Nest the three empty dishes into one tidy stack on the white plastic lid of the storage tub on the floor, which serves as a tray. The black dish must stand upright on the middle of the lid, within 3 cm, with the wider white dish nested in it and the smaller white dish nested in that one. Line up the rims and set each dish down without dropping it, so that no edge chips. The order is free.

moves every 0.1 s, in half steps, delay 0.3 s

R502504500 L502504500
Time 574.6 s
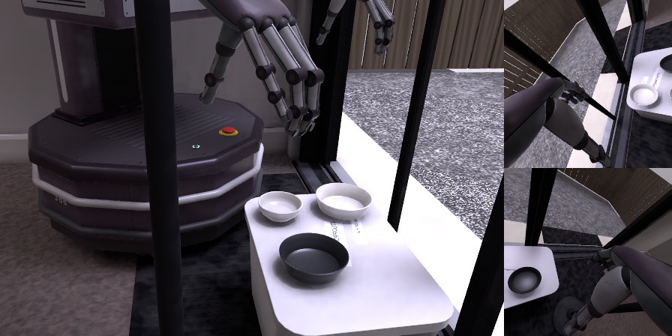C526 R502539369500600500581500441114t515476637i521609641m504609641r487610636l472611618e450413423 L552543488499600500420499561115t515524637i521391641m504391641r487390636l472389618e527405533

hold
Ri501500500r500488501l500497502
Ri502500500m501500500r501451491l498472508
R502502498i502500500m502500500r502430464l501433494
Rm502500500r503443438l505426459
Ri501500500r502474453l506459441
Rl504490458
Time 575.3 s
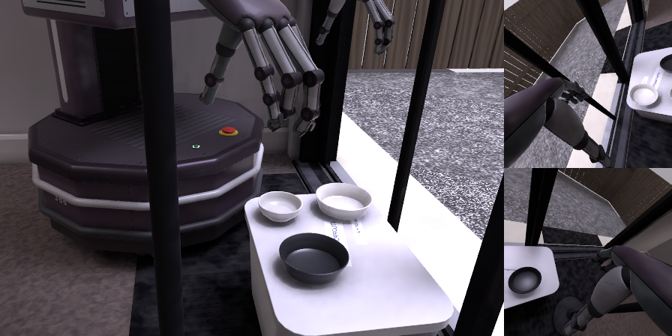C526 R502540370500600500581500441114t515476637i523609641m505609641r488573632l470590625e450413423 L552543488499600500420499561115t515524637i521391641m504391641r487390636l472389618e527405533

Rr501500492l502501484
Rr500501494l501501494
R504508502
R510518507
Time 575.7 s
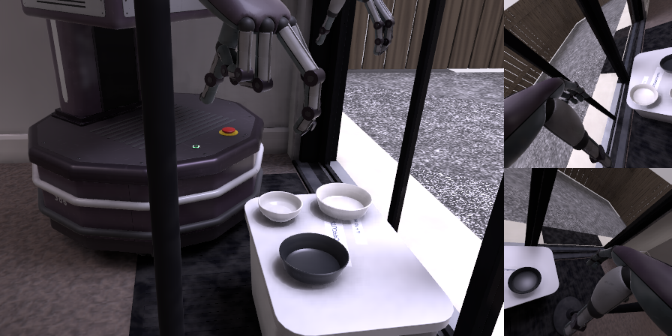C526 R502539369500600500581500441114t515475637i524609641m506609641r491531576l477531567e450413423 L552543488499600500420499561115t515524637i521391641m504391641r487390636l472389618e527405533

R519540515l500500499
R531562524
R542588535
R552606541
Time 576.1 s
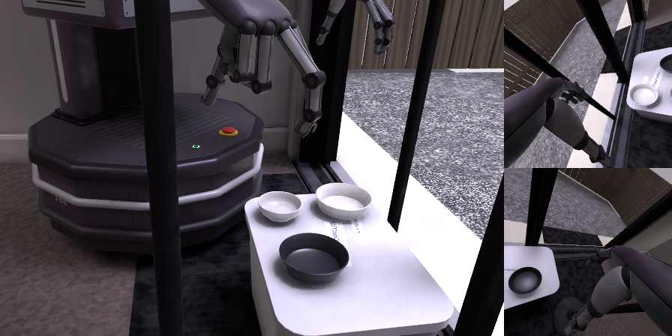C526 R503541370500600500581500441114t515475637i524609641m506609641r491532571l478532563e450414423 L552543488499600500420499561115t515524637i521391641m504391641r487390636l472389618e527405533

R559618548
R563620550
R561622552
R559620554
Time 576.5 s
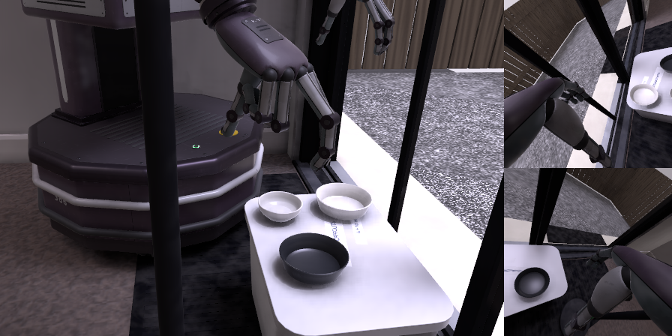C526 R509554376500600500581500441114t515475637i524609641m506609641r491532571l478532563e460421421 L552543488499600500420499561115t515524637i521391641m504391641r487390636l472389618e527405533

R555618551
R555614547
R550606539
R542596531
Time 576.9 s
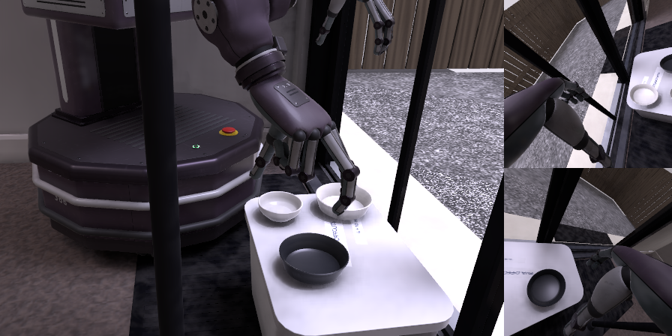C526 R518572383500600500581500441114t515475637i524609641m506609641r491532571l478532563e475436421 L552543488499600500420499561115t515524637i521391641m504391641r487390636l472389618e527405533

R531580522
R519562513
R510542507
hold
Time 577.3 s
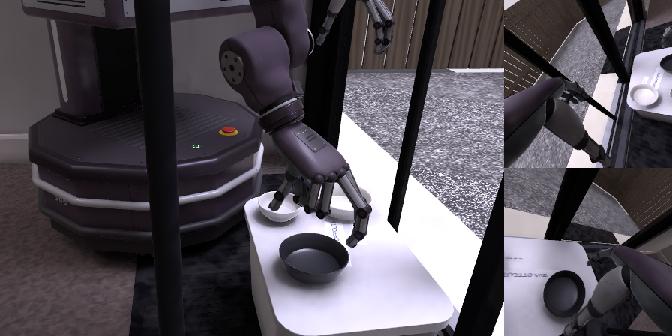C526 R527591391500600500581500441114t515475637i524609641m506609641r491532571l478532563e486452424 L552543488499600500420499561115t515524637i521391641m504391641r487390636l472389618e527405533

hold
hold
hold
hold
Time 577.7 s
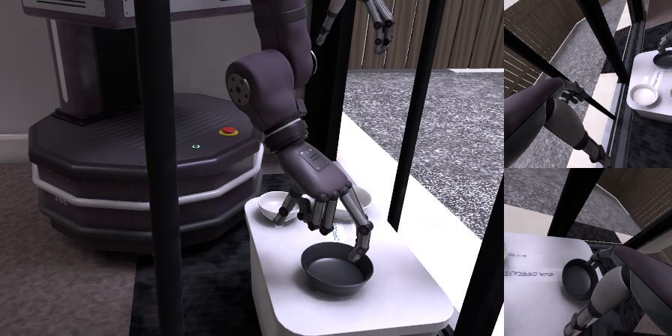C526 R528597392500600500581500441114t515475637i524609641m506609641r491532571l478532563e489459425 L552543488499600500420499561115t515524637i521391641m504391641r487390636l472389618e527405533

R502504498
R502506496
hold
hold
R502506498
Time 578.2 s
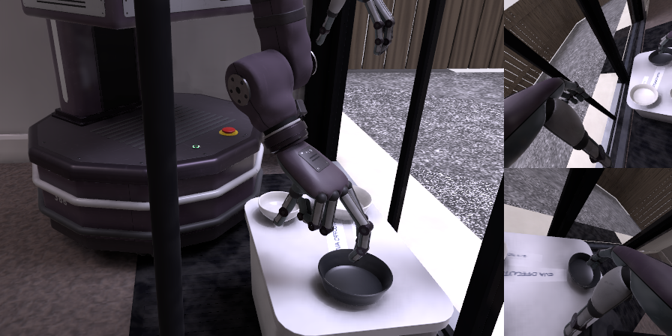C526 R528597392500600500581500441114t515475637i524609641m506609641r491532571l478532563e489459425 L552543488499600500420499561115t515524637i521391641m504391641r487390636l472389618e527405533

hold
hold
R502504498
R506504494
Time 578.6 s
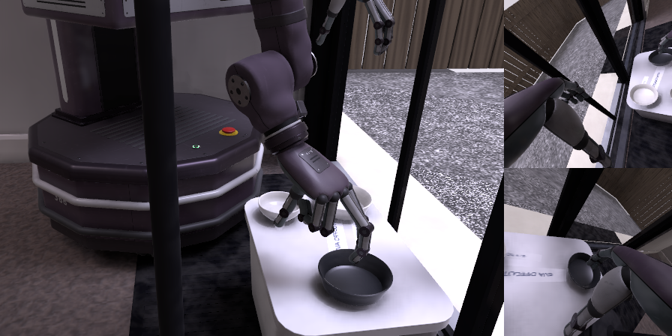C526 R529597392500600500581500441114t515475637i524609641m506609641r491532571l478532563e489460425 L552543488499600500420499561115t515524637i521391641m504391641r487390636l472389618e527405533

R513504489
R527504482
R542504472
R556504463
R565506458
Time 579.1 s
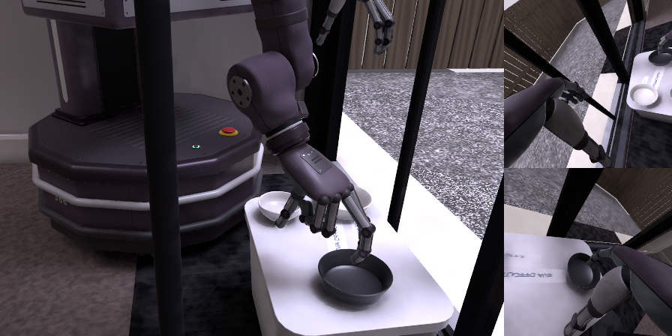C526 R529598391500600500581500441114t515475637i524609641m506609641r491532571l478532563e489460425 L552543488499600500420499561115t515524637i521391641m504391641r487390636l472389618e527405533

R558512459
R546520467
R529530478
R515538487
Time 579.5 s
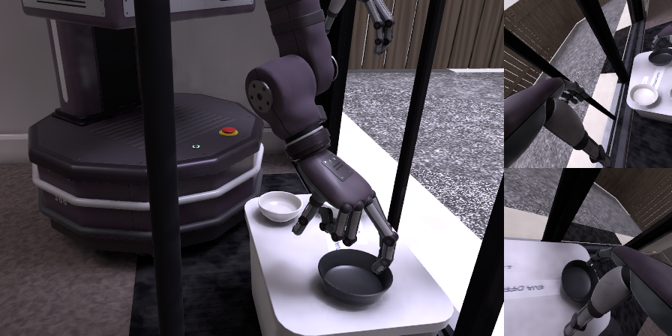C526 R537598386500600500581500441114t515475637i524609641m506609641r491532571l478532563e491464427 L552543488499600500420499561115t515524637i521391641m504391641r487390636l472389618e527405533

R506538494
R502532498
R504520498
hold
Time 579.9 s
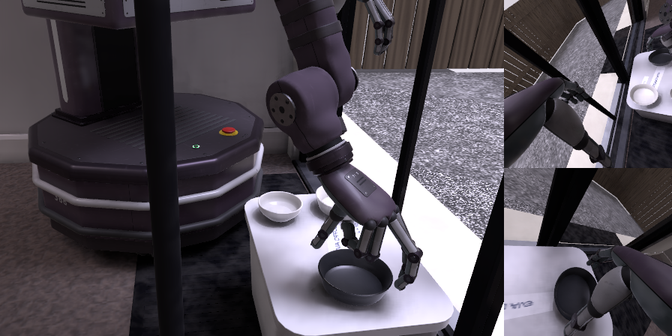C526 R543601382500600500581500441114t515475637i524609641m506609641r491532571l478532563e493471428 L552543488499600500420499561115t515524637i521391641m504391641r487390636l472389618e527405533

R502508498
hold
hold
hold
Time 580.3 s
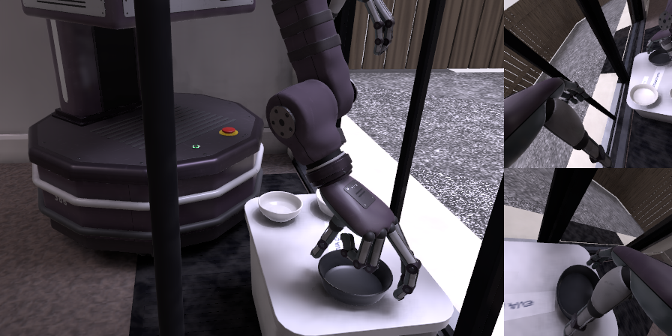C526 R543605382500600500581500441114t515475637i524609641m506609641r491532571l478532563e493475428 L552543488499600500420499561115t515524637i521391641m504391641r487390636l472389618e527405533

R500504498t500505502i500494500m500494500
Rt500511502i500488500m500488500
R500504496t500511502i500488500m500488500
Rt500506500i500495500m500499500
Rt500506502i500500501m500499500r500500499
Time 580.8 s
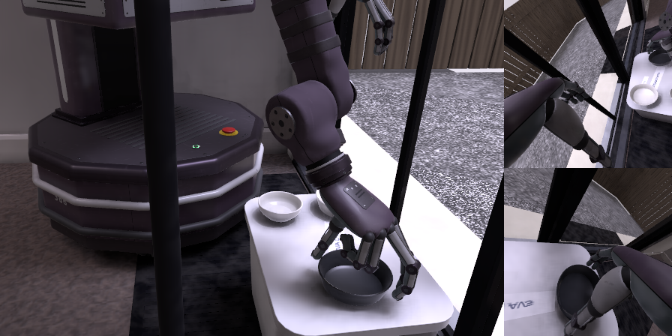C526 R543605382500600500581500441112t515478638i524605641m506606641r491532571l478532563e493475428 L552543488499600500420499561115t515524637i521391641m504391641r487390636l472389618e527405533

Rt499509503i499496501m500495500r500500496l500501497
Rt500514504i499492501m500492500
Rr500500496l500500497
Rm500492500r500501496l500501497
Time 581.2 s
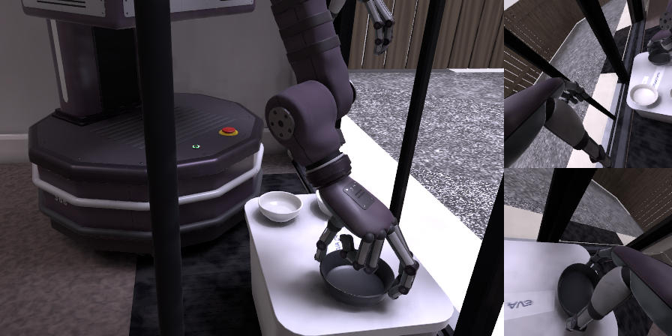C526 R543605382500600500581500441104t515483639i524601641m506602640r491532570l478532563e493475428 L552543488499600500420499561115t515524637i521391641m504391641r487390636l472389618e527405533

Rt500514503l500501497
R500500498r500501497l500501497
R500492498r500501497l500501497
R500474498
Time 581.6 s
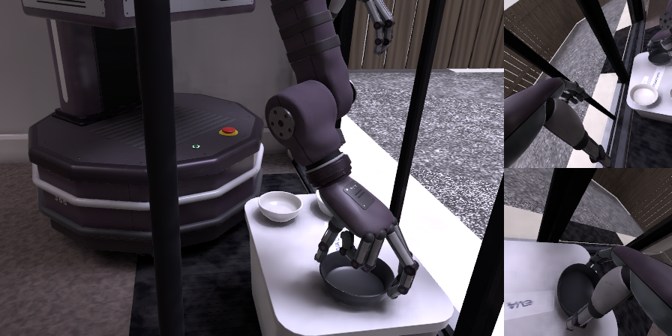C526 R543605382500600500581500441102t515483640i524600641m506601641r491533564l478533558e493475428 L552543488499600500420499561115t515524637i521391641m504391641r487390636l472389618e527405533

R502454500r500501497l500501497
R499444516
R498444538r500501498l499501498
R494460568
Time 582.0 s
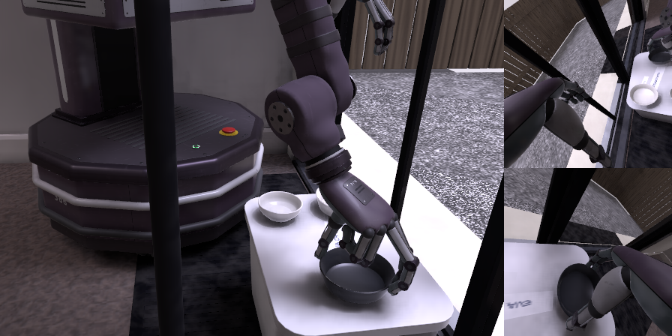C526 R542602381500600500581500441102t515484640i524600641m506601641r491534561l478534554e492473428 L552543488499600500420499561115t515524637i521391641m504391641r487390636l472389618e527405533

R493482594r500502499
R490500604
R490510600
R493510578
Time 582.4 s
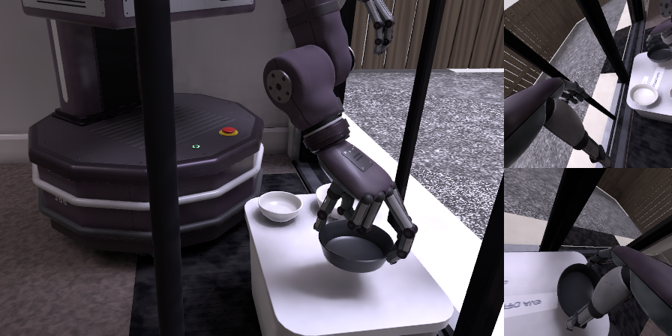C526 R542593388500600500581500441102t515484640i524600641m506601641r491535558l477535552e493462430 L552543488499600500420499561115t515524637i521391641m504391641r487390636l472389618e527405533

R495510556
R498508534
hold
hold
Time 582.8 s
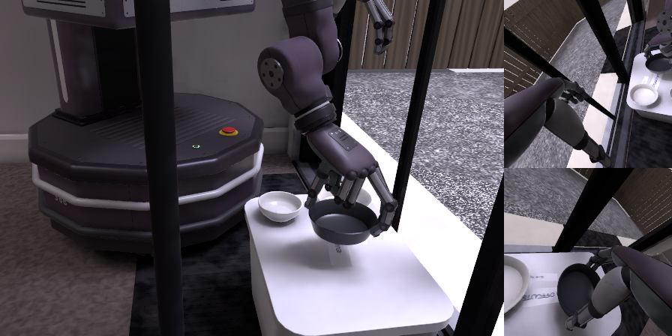C526 R540594404500600500581500441102t515484640i524600641m506601641r491537558l477535552e497458438 L552543488499600500420499561115t515524637i521391641m504391641r487390636l472389618e527405533

hold
hold
R500512500
R498522500
R498538502
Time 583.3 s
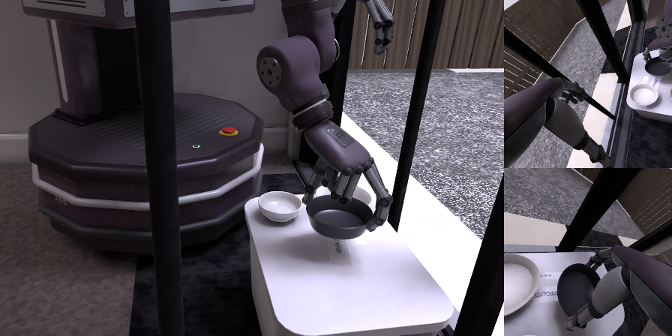C526 R540594407500600500581500441102t515484640i524600641m506601641r491537558l477535552e498457440 L552543488499600500420499561115t515524637i521391641m504391641r487390636l472389618e527405533

R498550500
R500552500
R500546500
R500536500
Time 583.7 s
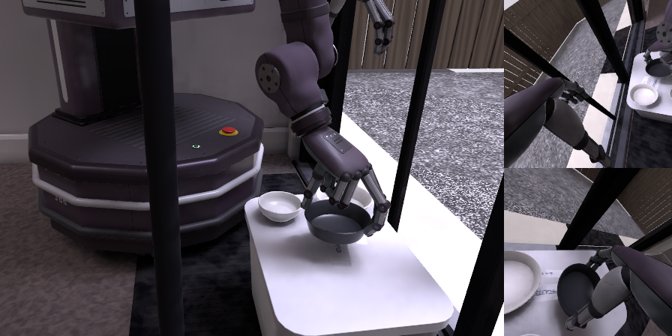C526 R539598407500600500581500441102t515484640i524600641m506601641r491537558l477535552e499459440 L552543488499600500420499561115t515524637i521391641m504391641r487390636l472389618e527405533

R502526500
hold
hold
hold
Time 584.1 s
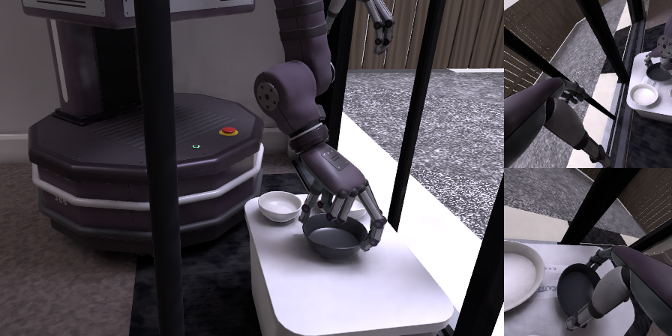C526 R539604408500600500581500441102t515484640i524600641m506601641r491537558l477535552e499466439 L552543488499600500420499561115t515524637i521391641m504391641r487390636l472389618e527405533

R502508498t501510502i499495500m500494500
R502510500t500503501i500498500m500498500
Rt500499500i500501500m500501500
R500506500t500498500i500504500m500504500
R500494500t500497499i500506500m500506500
R502478500t501494498i500507500m500507500r500498505l501498505
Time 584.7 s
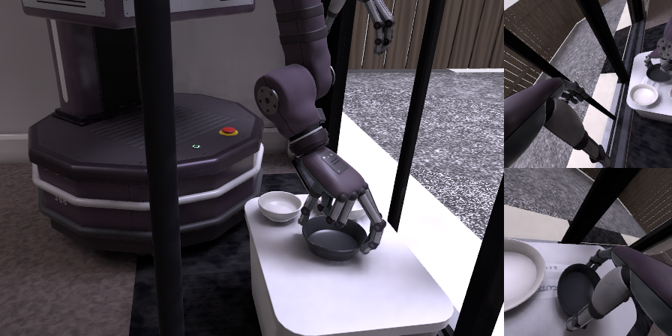C526 R539605408500600500581500441103t514482639i524600641m506601640r491537558l477535552e499468439 L552543488499600500420499561115t515524637i521391641m504391641r487390636l472389618e527405533

R508454506t501495498i500505500r500496508
R513438521t501499500i500501500m500501500r500496508l500498506
R521444553500494502500t500501500r500498506l500499505
R529462588500488502500t500502501i500498500m500498500r500499504l500499505
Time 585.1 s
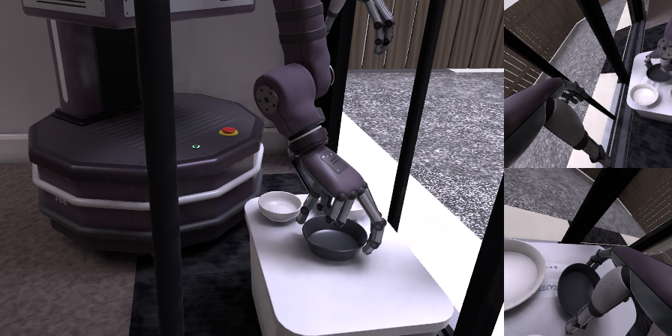C526 R539604408500600500581500441114t514478638i524607641m506607641r491536559l477535553e499467439 L552543488499600500420499561115t515524637i521391641m504391641r487390636l472389618e527405533

R537480616500484502500
R543492627500484500500t500502501i500499500m500498500r500500502
R539502616500486500500i500499500
R532514598502488500500
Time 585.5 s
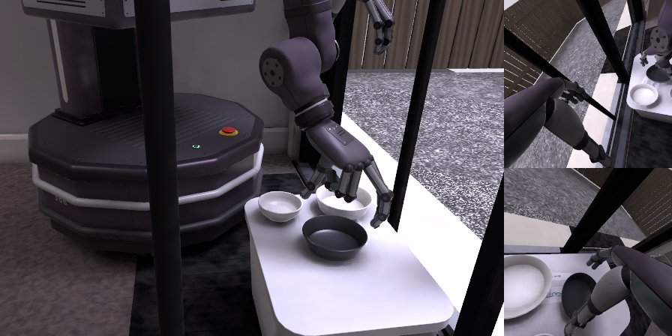C526 R542595415500600500582500443114t515477638i524607641m506608641r491532568l477532561e501457445 L552543488499600500420499561115t515524637i521391641m504391641r487390636l472389618e527405533

R520524565
R514528537
R507524514500498500500
hold
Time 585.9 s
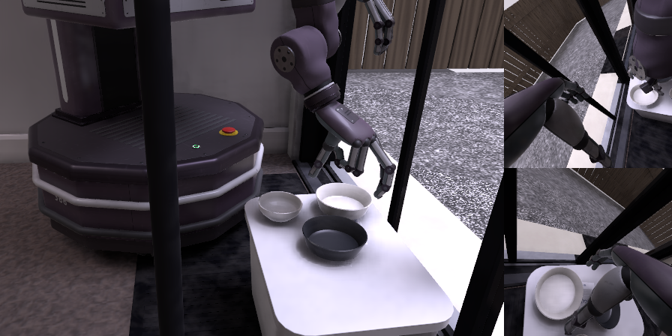C526 R547594432500600499586500450113t515479639i524606641m506607641r491532570l477532562e505456457 L552543488499600500420499561115t515524637i521391641m504391641r487390636l472389618e527405533

hold
hold
hold
R502512498t500497499i500503500m501503500
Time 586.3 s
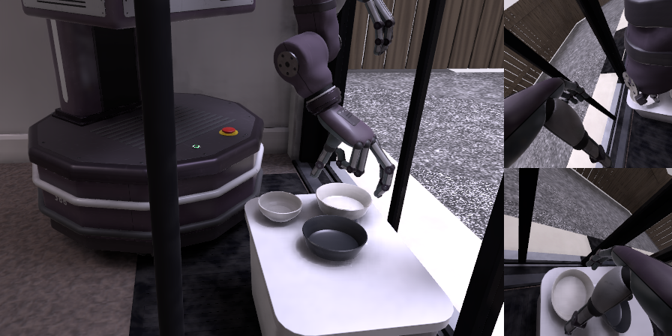C526 R549597439500600500588500452113t515479639i524606641m506606641r491532570l477532562e506459460 L552543488499600500420499561115t515524637i521391641m504391641r487390636l472389618e527405533

R502522498
R502534498t500497499
R502542498i500501500m500501500
R500542498
R502534498
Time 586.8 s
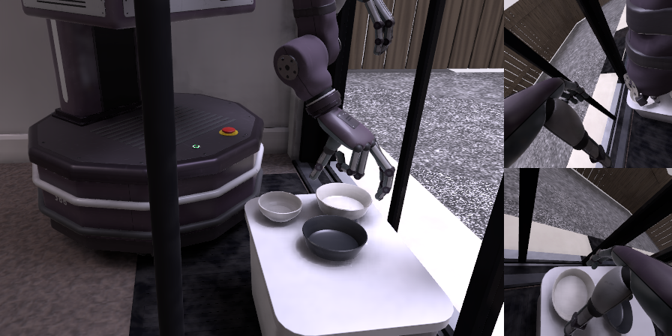C526 R549598439500600500588500452114t515477638i524608641m507609641r491532570l477532562e507460460 L552543488499600500420499561115t515524637i521391641m504391641r487390636l472389618e527405533

R500522498
hold
hold
hold
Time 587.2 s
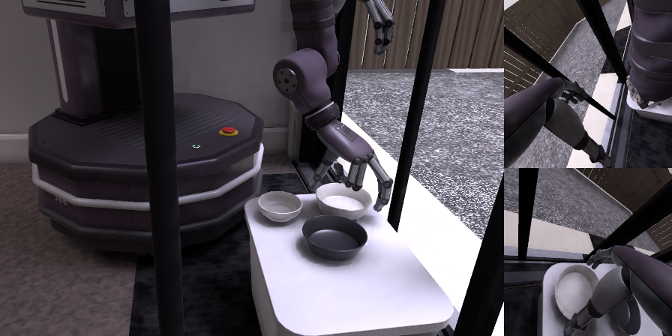C526 R549605439500600500588500452114t515475637i524609641m507610641r491532570l477532562e507466460 L552543488499600500420499561115t515524637i521391641m504391641r487390636l472389618e527405533

R500504502t500506502i500494500m500494500
R500502504t500511503i500488500m500488500
R500502504t500513502i500489500m500488500
Rt500505501i500501500m500495500
Rt500504502i500500501m499500500r500500499
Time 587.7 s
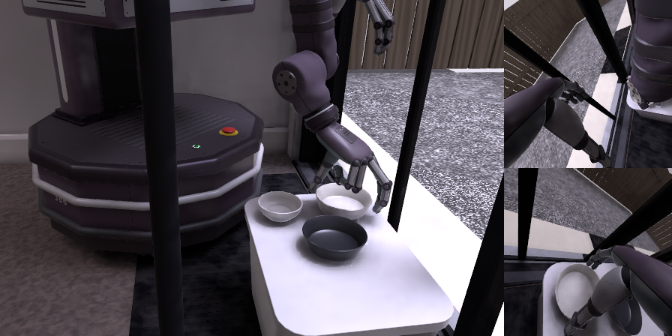C526 R549605439500600500588500452114t515476638i524608641m507608641r491532570l477532562e507467459 L552543488499600500420499561115t515524637i521391641m504391641r487390636l472389618e527405533

Rt500508504i500496500m500497500r500501497l500500498
Rt500513504i500492501m500493500r500500496l500500497
Rm500492500r500500496
Rt500513503i499493501m500492500r500501496l500501497
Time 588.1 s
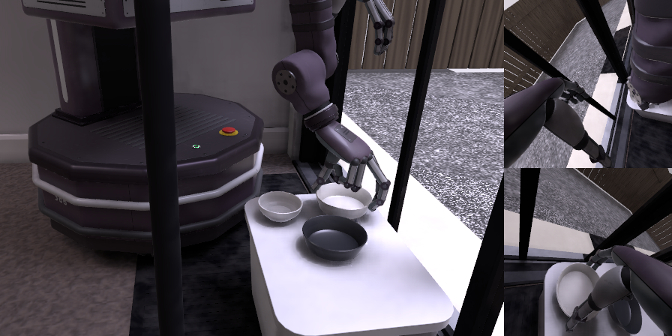C526 R549605439500600500588500452105t515483640i524602641m506602641r491532570l477532562e507466460 L552543488499600500420499561115t515524637i521391641m504391641r487390636l472389618e527405533

Rr500501496l500501497
R500500500r500501497l500501497
R500492500r500501497l500501497
R500474500
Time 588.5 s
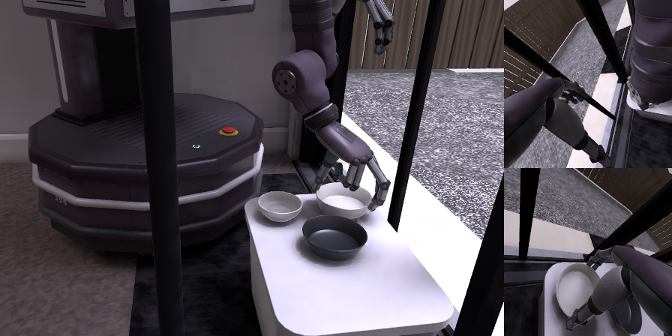C526 R549605439500600500588500452102t515483640i524601641m506600641r491533565l477532559e507466460 L552543488499600500420499561115t515524637i521391641m504391641r487390636l472389618e527405533

R500454498r500501497l500501497
R497444488
R492444467r500501498l500501498
R483458441
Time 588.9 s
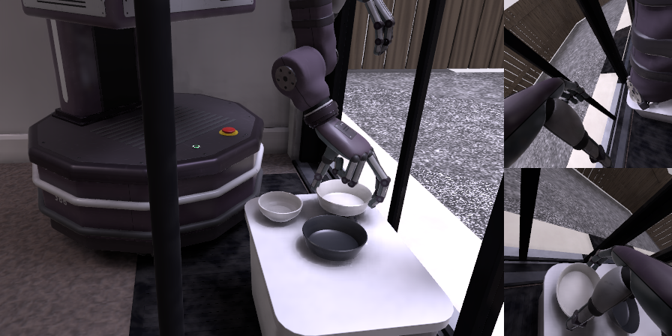C526 R549602439500600500588500452102t515483640i524601641m506600641r491534560l477534555e507465460 L552543488499600500420499561115t515524637i521391641m504391641r487390636l472389618e527405533

R477480415
R472496396
R468506388
R468506392
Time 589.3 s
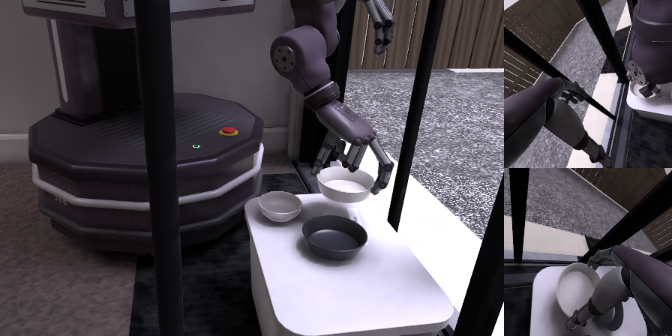C526 R548594435500600500588500452102t515483640i524601641m506600641r491535558l477535552e505456457 L552543488499600500420499561115t515524637i521391641m504391641r487390636l472389618e527405533

R472508404
R478508427
R487508447
R492506467
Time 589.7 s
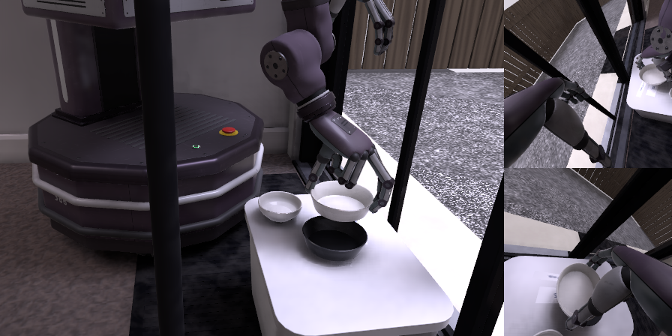C526 R542593416500600500588500452102t515483640i524601641m506600641r491536558l477535552e499455443 L552543488499600500420499561115t515524637i521391641m504391641r487390636l472389618e527405533

hold
hold
hold
hold
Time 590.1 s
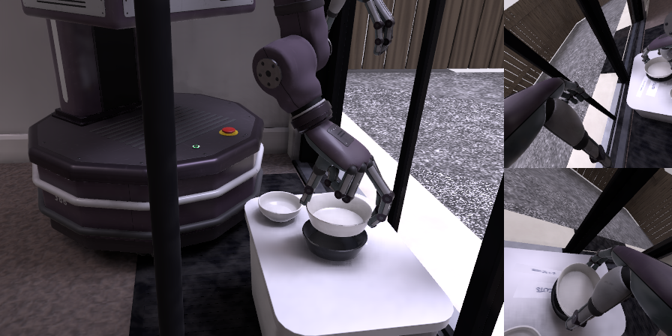C526 R540594408500600500588500452102t515483640i524601641m506600641r491536558l477535552e495456435 L552543488499600500420499561115t515524637i521391641m504391641r487390636l472389618e527405533

R502510500
R500518500t499512503r500501499
R498532498
R498540496
R500542498
R500536498
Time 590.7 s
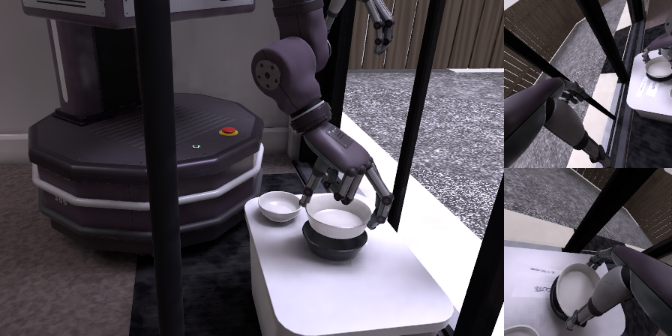C526 R539595407500600500588500452102t515483640i524601641m506600641r491536558l477535552e495457434 L552543488499600500420499561115t515524637i521391641m504391641r487390636l472389618e527405533

R500526500
R500520498
hold
R502508498t501512503
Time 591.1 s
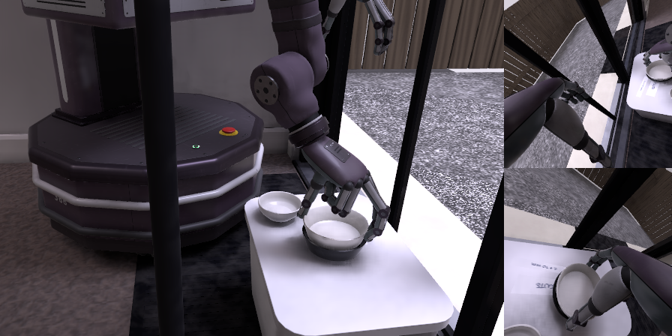C526 R539601407500600500588500452102t514483640i523600641m506600641r491536557l477535552e496463434 L552543488499600500420499561115t515524637i521391641m504391641r487390636l472389618e527405533

hold
hold
R502508498t500506502i500497500m500497500
Rt499500500i500501500m500501500
Rt500499499i500503500m500502500
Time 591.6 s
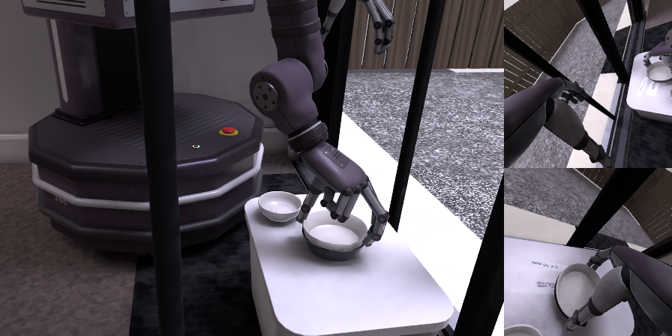C526 R539602407500600500588500452102t515483640i523600641m506600641r491536557l477535552e496464433 L552543488499600500420499561115t515524637i521391641m504391641r487390636l472389618e527405533

Rt500497499i500505500m500505500
R502496498t500495498i500507500m500508500r500498503l500499502
R500482500t500498500i500501500m500503500r500498506l500498505
R494460508t501497499i500503500m500504500r501497508l500498505
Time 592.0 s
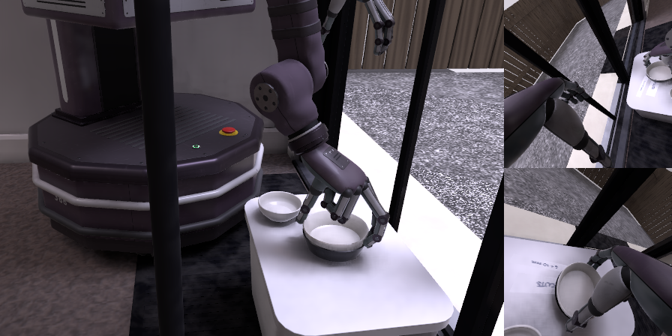C526 R539603407500600500588500452106t514481639i524602641m506602641r491536557l477535552e496465433 L552543488499600500420499561115t515524637i521391641m504391641r487390636l472389618e527405533

R483444519500496500500t501501501i500499500m500499500r500498508l500499506
R459450544500486500500r500498506l500499505
R438466569500476502500t500503501i500497500m500495500r500499504l500499505
R421484590502468502500t500503501i500497499m500495500
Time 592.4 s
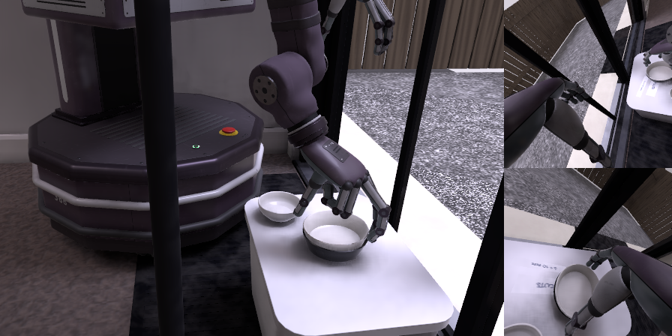C526 R538599407500600500588500452114t515477638i524607641m507608641r491533565l477533557e496462434 L552543488499600500420499561115t515524637i521391641m504391641r487390636l472389618e527405533

R416492599502466500500t500504501i500497500m500495500
R425502590502470500500i500501500m499500500
R442512575502478500500t500506501i500499500m500498500r500500499l500500499
R463524548502486500500t500501500i500497500m500499500r500500501
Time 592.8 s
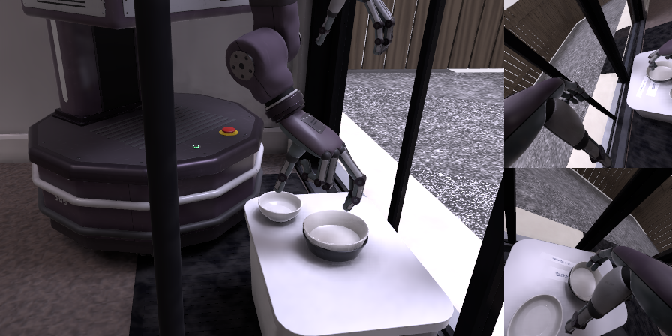C526 R530592417500600499592500462109t515480639i524604641m506603641r491532570l478532563e492452432 L552543488499600500420499561115t515524637i521391641m504391641r487390636l472389618e527405533

R478530529t500504501i500498500m500497500r500501500
R491526512t500498500i500498500m500499500r500500501
R498516504500500500500i500499500m500501500l500500501
Rm500501500
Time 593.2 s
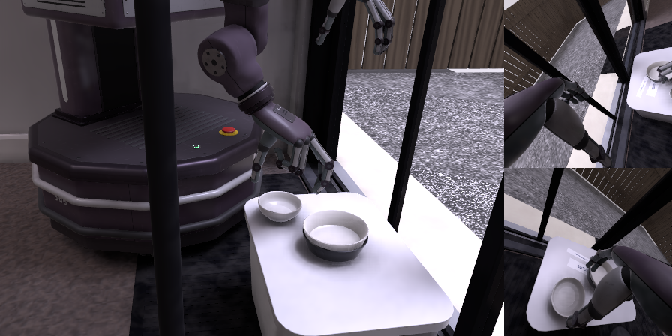C526 R519594430500600500597500476101t515485640i523601641m506601641r491532570l478532562e491451430 L552543488499600500420499561115t515524637i521391641m504391641r487390636l472389618e527405533

hold
hold
R502512500
R502522500
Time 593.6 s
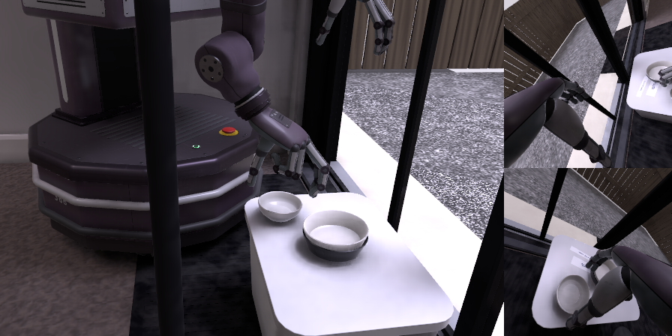C526 R518596431500600500597500477102t515484640i523600641m506601641r491532570l478532563e491454430 L552543488499600500420499561115t515524637i521391641m504391641r487390636l472389618e527405533

R500538502
R500548502
R500548502
R500540500
hold
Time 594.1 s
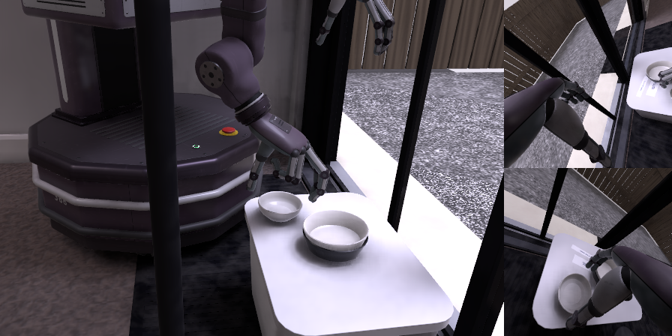C526 R518599431500600500597500476102t515484640i523600641m506601641r491532570l478532563e492456430 L552543488499600500420499561115t515524637i521391641m504391641r487390636l472389618e527405533

R500514500
hold
hold
hold
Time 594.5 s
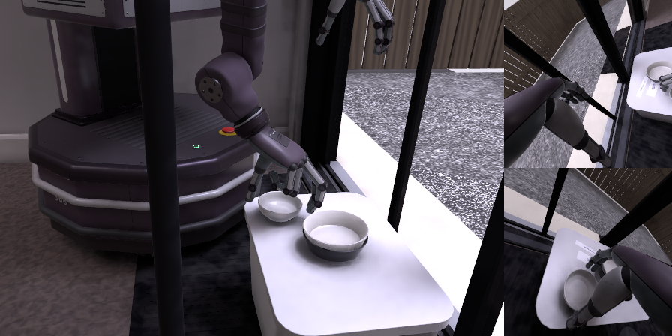C526 R518605432500600500597500476102t515484640i523600641m506601641r491532570l478532563e493463429 L552543488499600500420499561115t515524637i521391641m504391641r487390636l472389618e527405533

R502504498t500504500i500495500m500494500
R500504496t500511500i500489500m500488500
Ri500489500m500488500
Rt500508499i500489500m500488500
Rt500508499i500495500m500495500
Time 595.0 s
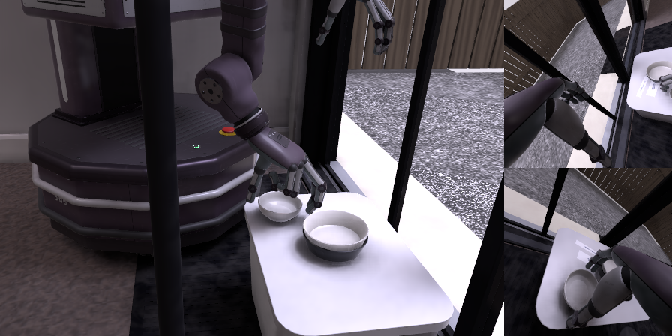C526 R518605432500600500597500476099t515485640i523599641m506599641r491532570l478532563e493463429 L552543488499600500420499561115t515524637i521391641m504391641r487390636l472389618e527405533

Rt500499500i500500499m500500499
Rt499502501i500498500m500498499r500501498l500500498
Rt499506501i500495500m500495499r500500496l500500497
Rt500510501r500500496
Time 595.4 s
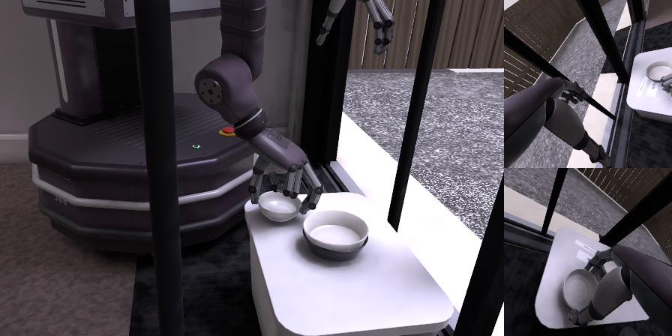C526 R518605431500600500597500476077t516496640i524588641m506587641r491532570l478532563e493463429 L552543488499600500420499561115t515524637i521391641m504391641r487390636l472389618e527405533

Rt500510501i499495500m500495500r500500496l500501497
R502498500t501510501i499494500m500494500r500501496l500501497
R502488500l500501497
R502470498m500494499r500501497l500501497
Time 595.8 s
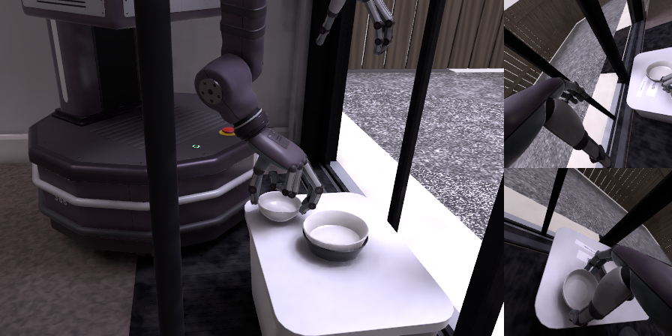C526 R518605431500600500597500476077t515495640i524587641m506587640r491532566l478532560e493463429 L552543488499600500420499561115t515524637i521391641m504391641r487390636l472389618e527405533

R500450498m500495499r500501497l500501497
R504436492
R515430481r500501497l500501497
R532442462
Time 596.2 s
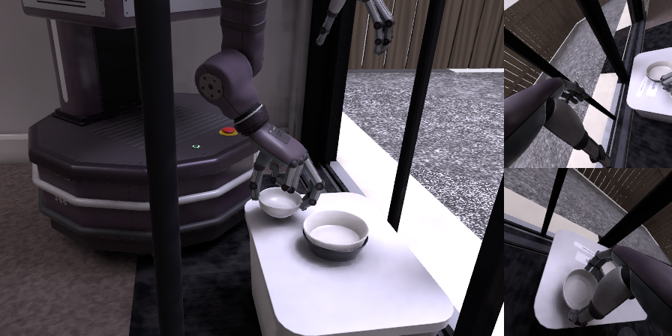C526 R518603431500600500597500476076t516495640i523587641m506586641r491533563l477533556e492461429 L552543488499600500420499561115t515524637i521391641m504391641r487390636l472389618e527405533

R554464439
R569488420r499502499l500501499
R577504408
R575510412
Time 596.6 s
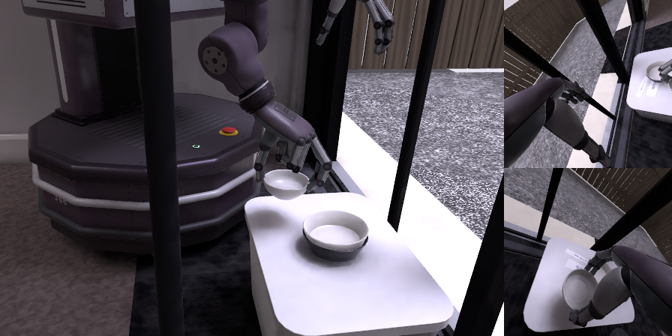C526 R521591428500600500597500476076t516495640i523587641m506586641r491535559l477535553e490450430 L552543488499600500420499561115t515524637i521391641m504391641r487390636l472389618e527405533

R569512422
R558510437
R543508456
R526506471500500500500
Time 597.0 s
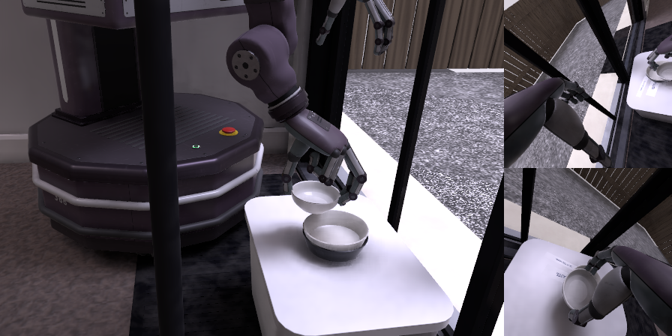C526 R533591414500600500597500476076t516495640i523587641m506586641r490536558l477536552e488451427 L552543488499600500420499561115t515524637i521391641m504391641r487390636l472389618e527405533

hold
hold
hold
Rt499510500
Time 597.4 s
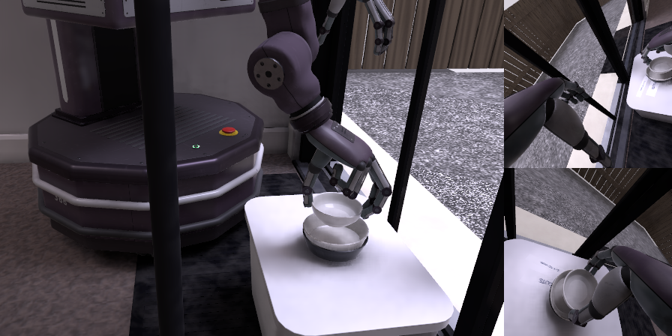C526 R539592407500600500597500477076t516495640i523587641m506586641r490537558l477536552e488455425 L552543488499600500420499561115t515524637i521391641m504391641r487390636l472389618e527405533

hold
hold
R502508500
R504516500
R504528498
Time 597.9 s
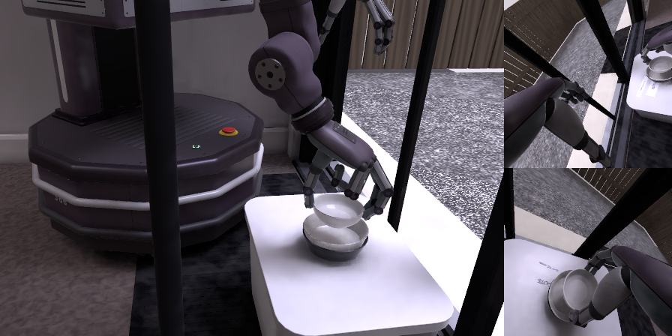C526 R539592406500600500597500477076t515495640i523587641m506586641r490537558l477536552e487455425 L552543488499600500420499561115t515524637i521391641m504391641r487390636l472389618e527405533

R504536498
R504536498
R504530500
R502524500
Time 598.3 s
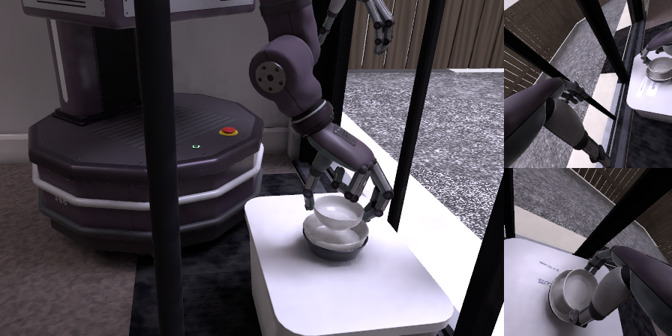C526 R540593406500600500597500477076t515495640i523587641m506586641r490537558l477536552e488457425 L552543488499600500420499561115t515524637i521391641m504391641r487390636l472389618e527405533

R502518500
hold
R502508500
hold
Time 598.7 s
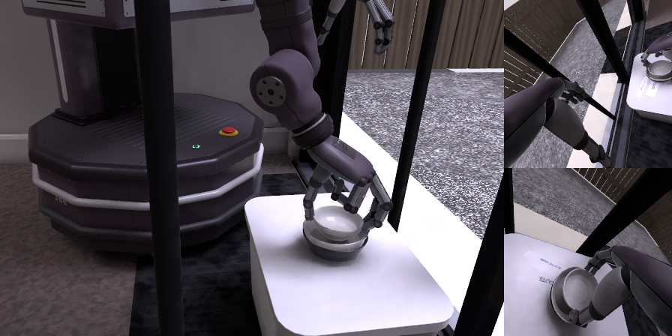C526 R540598406500600500597500477076t515495640i523587641m506586641r490537558l477536552e489461425 L552543488499600500420499561115t515524637i521391641m504391641r487390636l472389618e527405533

hold
Rt501510501
Rt501507501i500496499m500496499
Rt500503500i500499500m500499500
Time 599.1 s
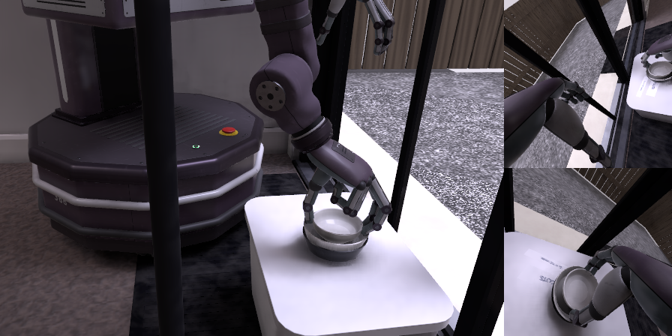C526 R540599407500600500597500477076t515495640i523587641m506586641r490537558l477536552e489462425 L552543488499600500420499561115t515524637i521391641m504391641r487390636l472389618e527405533

Rt500499500i500501500m500501500
Rt499497500i500503500m500503500
Rt499495500i500505500m500505500
hold
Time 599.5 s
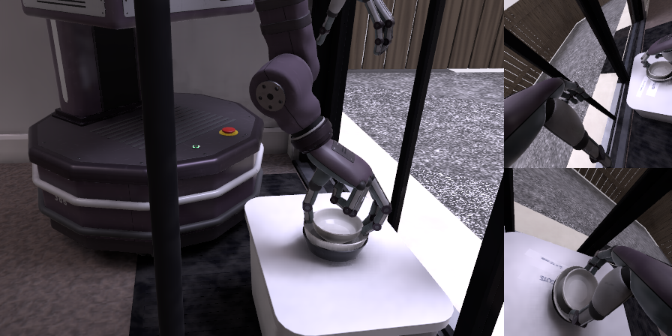C526 R540600407500600500597500477077t515495640i524588641m506587641r490537558l477536552e489462425 L552543488499600500420499561115t515524637i521391641m504391641r487390636l472389618e527405533

Rt500495499i500505500m500504500
Rt500493499i500505500
Rt500492499i500506500m500504500
Rt499491499i500507500m500504501
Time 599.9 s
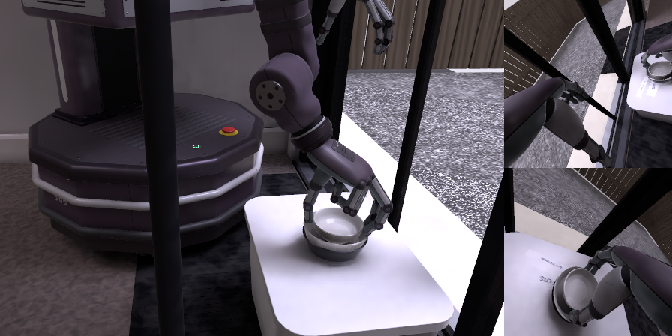C526 R540599407500600500597500477080t515495640i524589641m506589640r490537558l477536552e489462425 L552543488499600500420499561115t515524637i521391641m504391641r487390636l472389618e527405533

Rt499490498i500508500
Rt499490498i500509500m500499500
R500504498t499489498i501510500
R500496498t498488498i501511500
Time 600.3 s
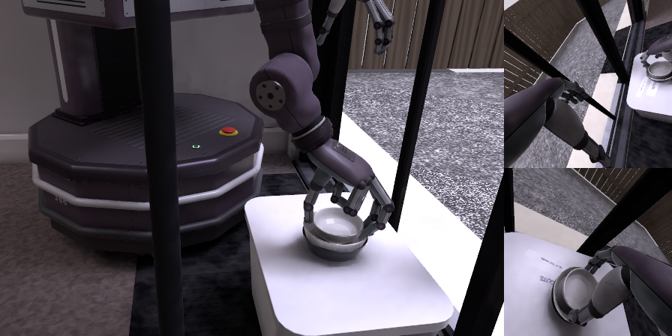C526 R540599407500600500597500477082t516494641i523588641m506594641r490537558l477536552e489462425 L552543488499600500420499561115t515524637i521391641m504391641r487390636l472389618e527405533

R500482498t498487497i501512500
R498458500i501513499
R492436504t500497500i500504499m500508500r501498505l500498505
R477416513t501502501i500501500r501498506
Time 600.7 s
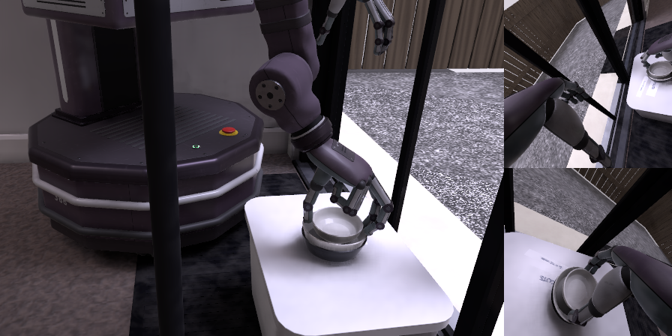C526 R540599407500600500597500477082t516493641i523588641m506592641r490537558l477536552e489462424 L552543488499600500420499561115t515524637i521391641m504391641r487390636l472389618e527405533

R463408522t501502502i500501501m500508500r500498506l500498506
R454410529t501498500i500503500m500506500r500498506l500499505
R454420529t500496499i500504500m500505500r500498506l500498505
R465440524
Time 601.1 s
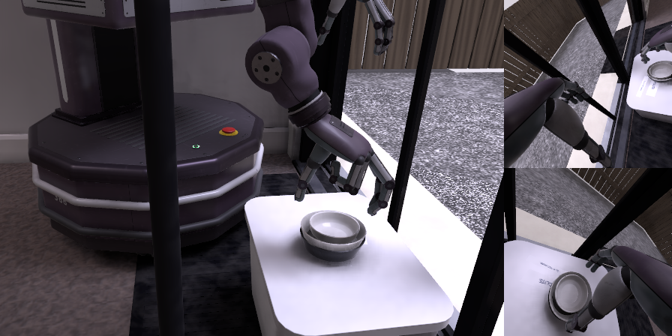C526 R538588408500600500597500476103t514482639i524601640m506600641r491534563l477534556e487453425 L552543488499600500420499561115t515524637i521391641m504391641r487390636l472389618e527405533

R475458517i500502500m500502500
R485480509r500500501
hold
hold
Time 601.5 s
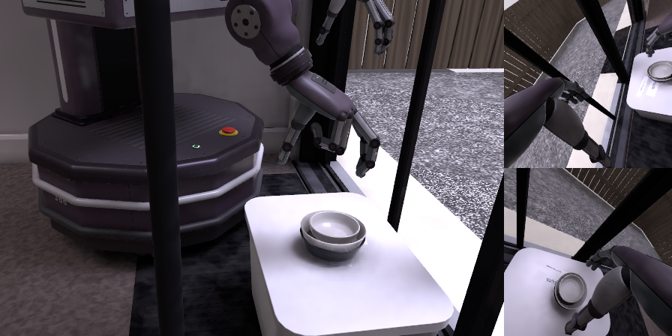C526 R531574412500600500597500477112t515479638i524605641m506605641r491532569l478531562e482437427 L552543488499600500420499561115t515524637i521391641m504391641r487390636l472389618e527405533

hold
hold
hold
hold
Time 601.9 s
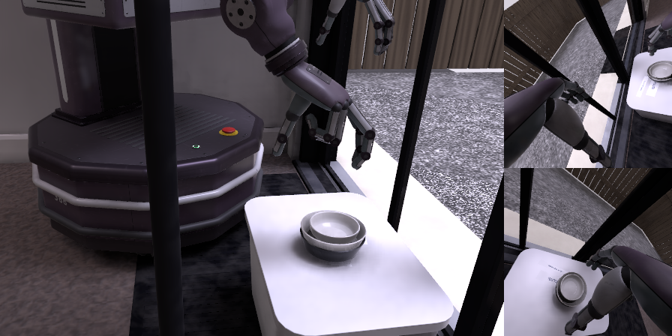C526 R529572413500600500597500477112t515479638i524606641m506606641r491532570l478531562e480434428 L552543488499600500420499561115t515524637i521391641m504391641r487390636l472389618e527405533

hold
hold
hold
hold
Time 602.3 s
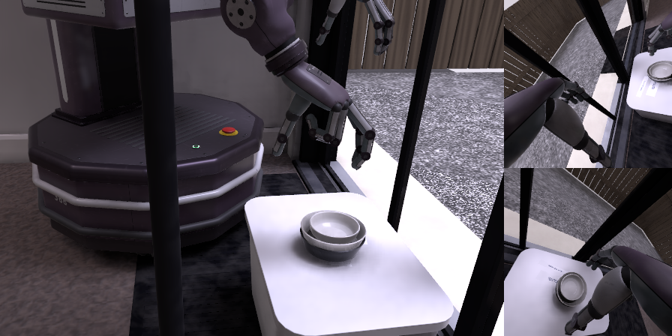C526 R529572413500600500597500477112t515479638i524606641m506606641r491532570l478531562e480434428 L552543488499600500420499561115t515524637i521391641m504391641r487390636l472389618e527405533

hold
hold
hold
hold
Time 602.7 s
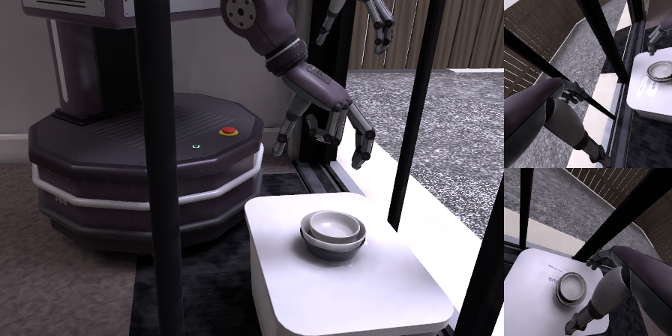C526 R529572413500600500597500477112t515479638i524606641m506606641r491532570l478531562e480434428 L552543488499600500420499561115t515524637i521391641m504391641r487390636l472389618e527405533

done
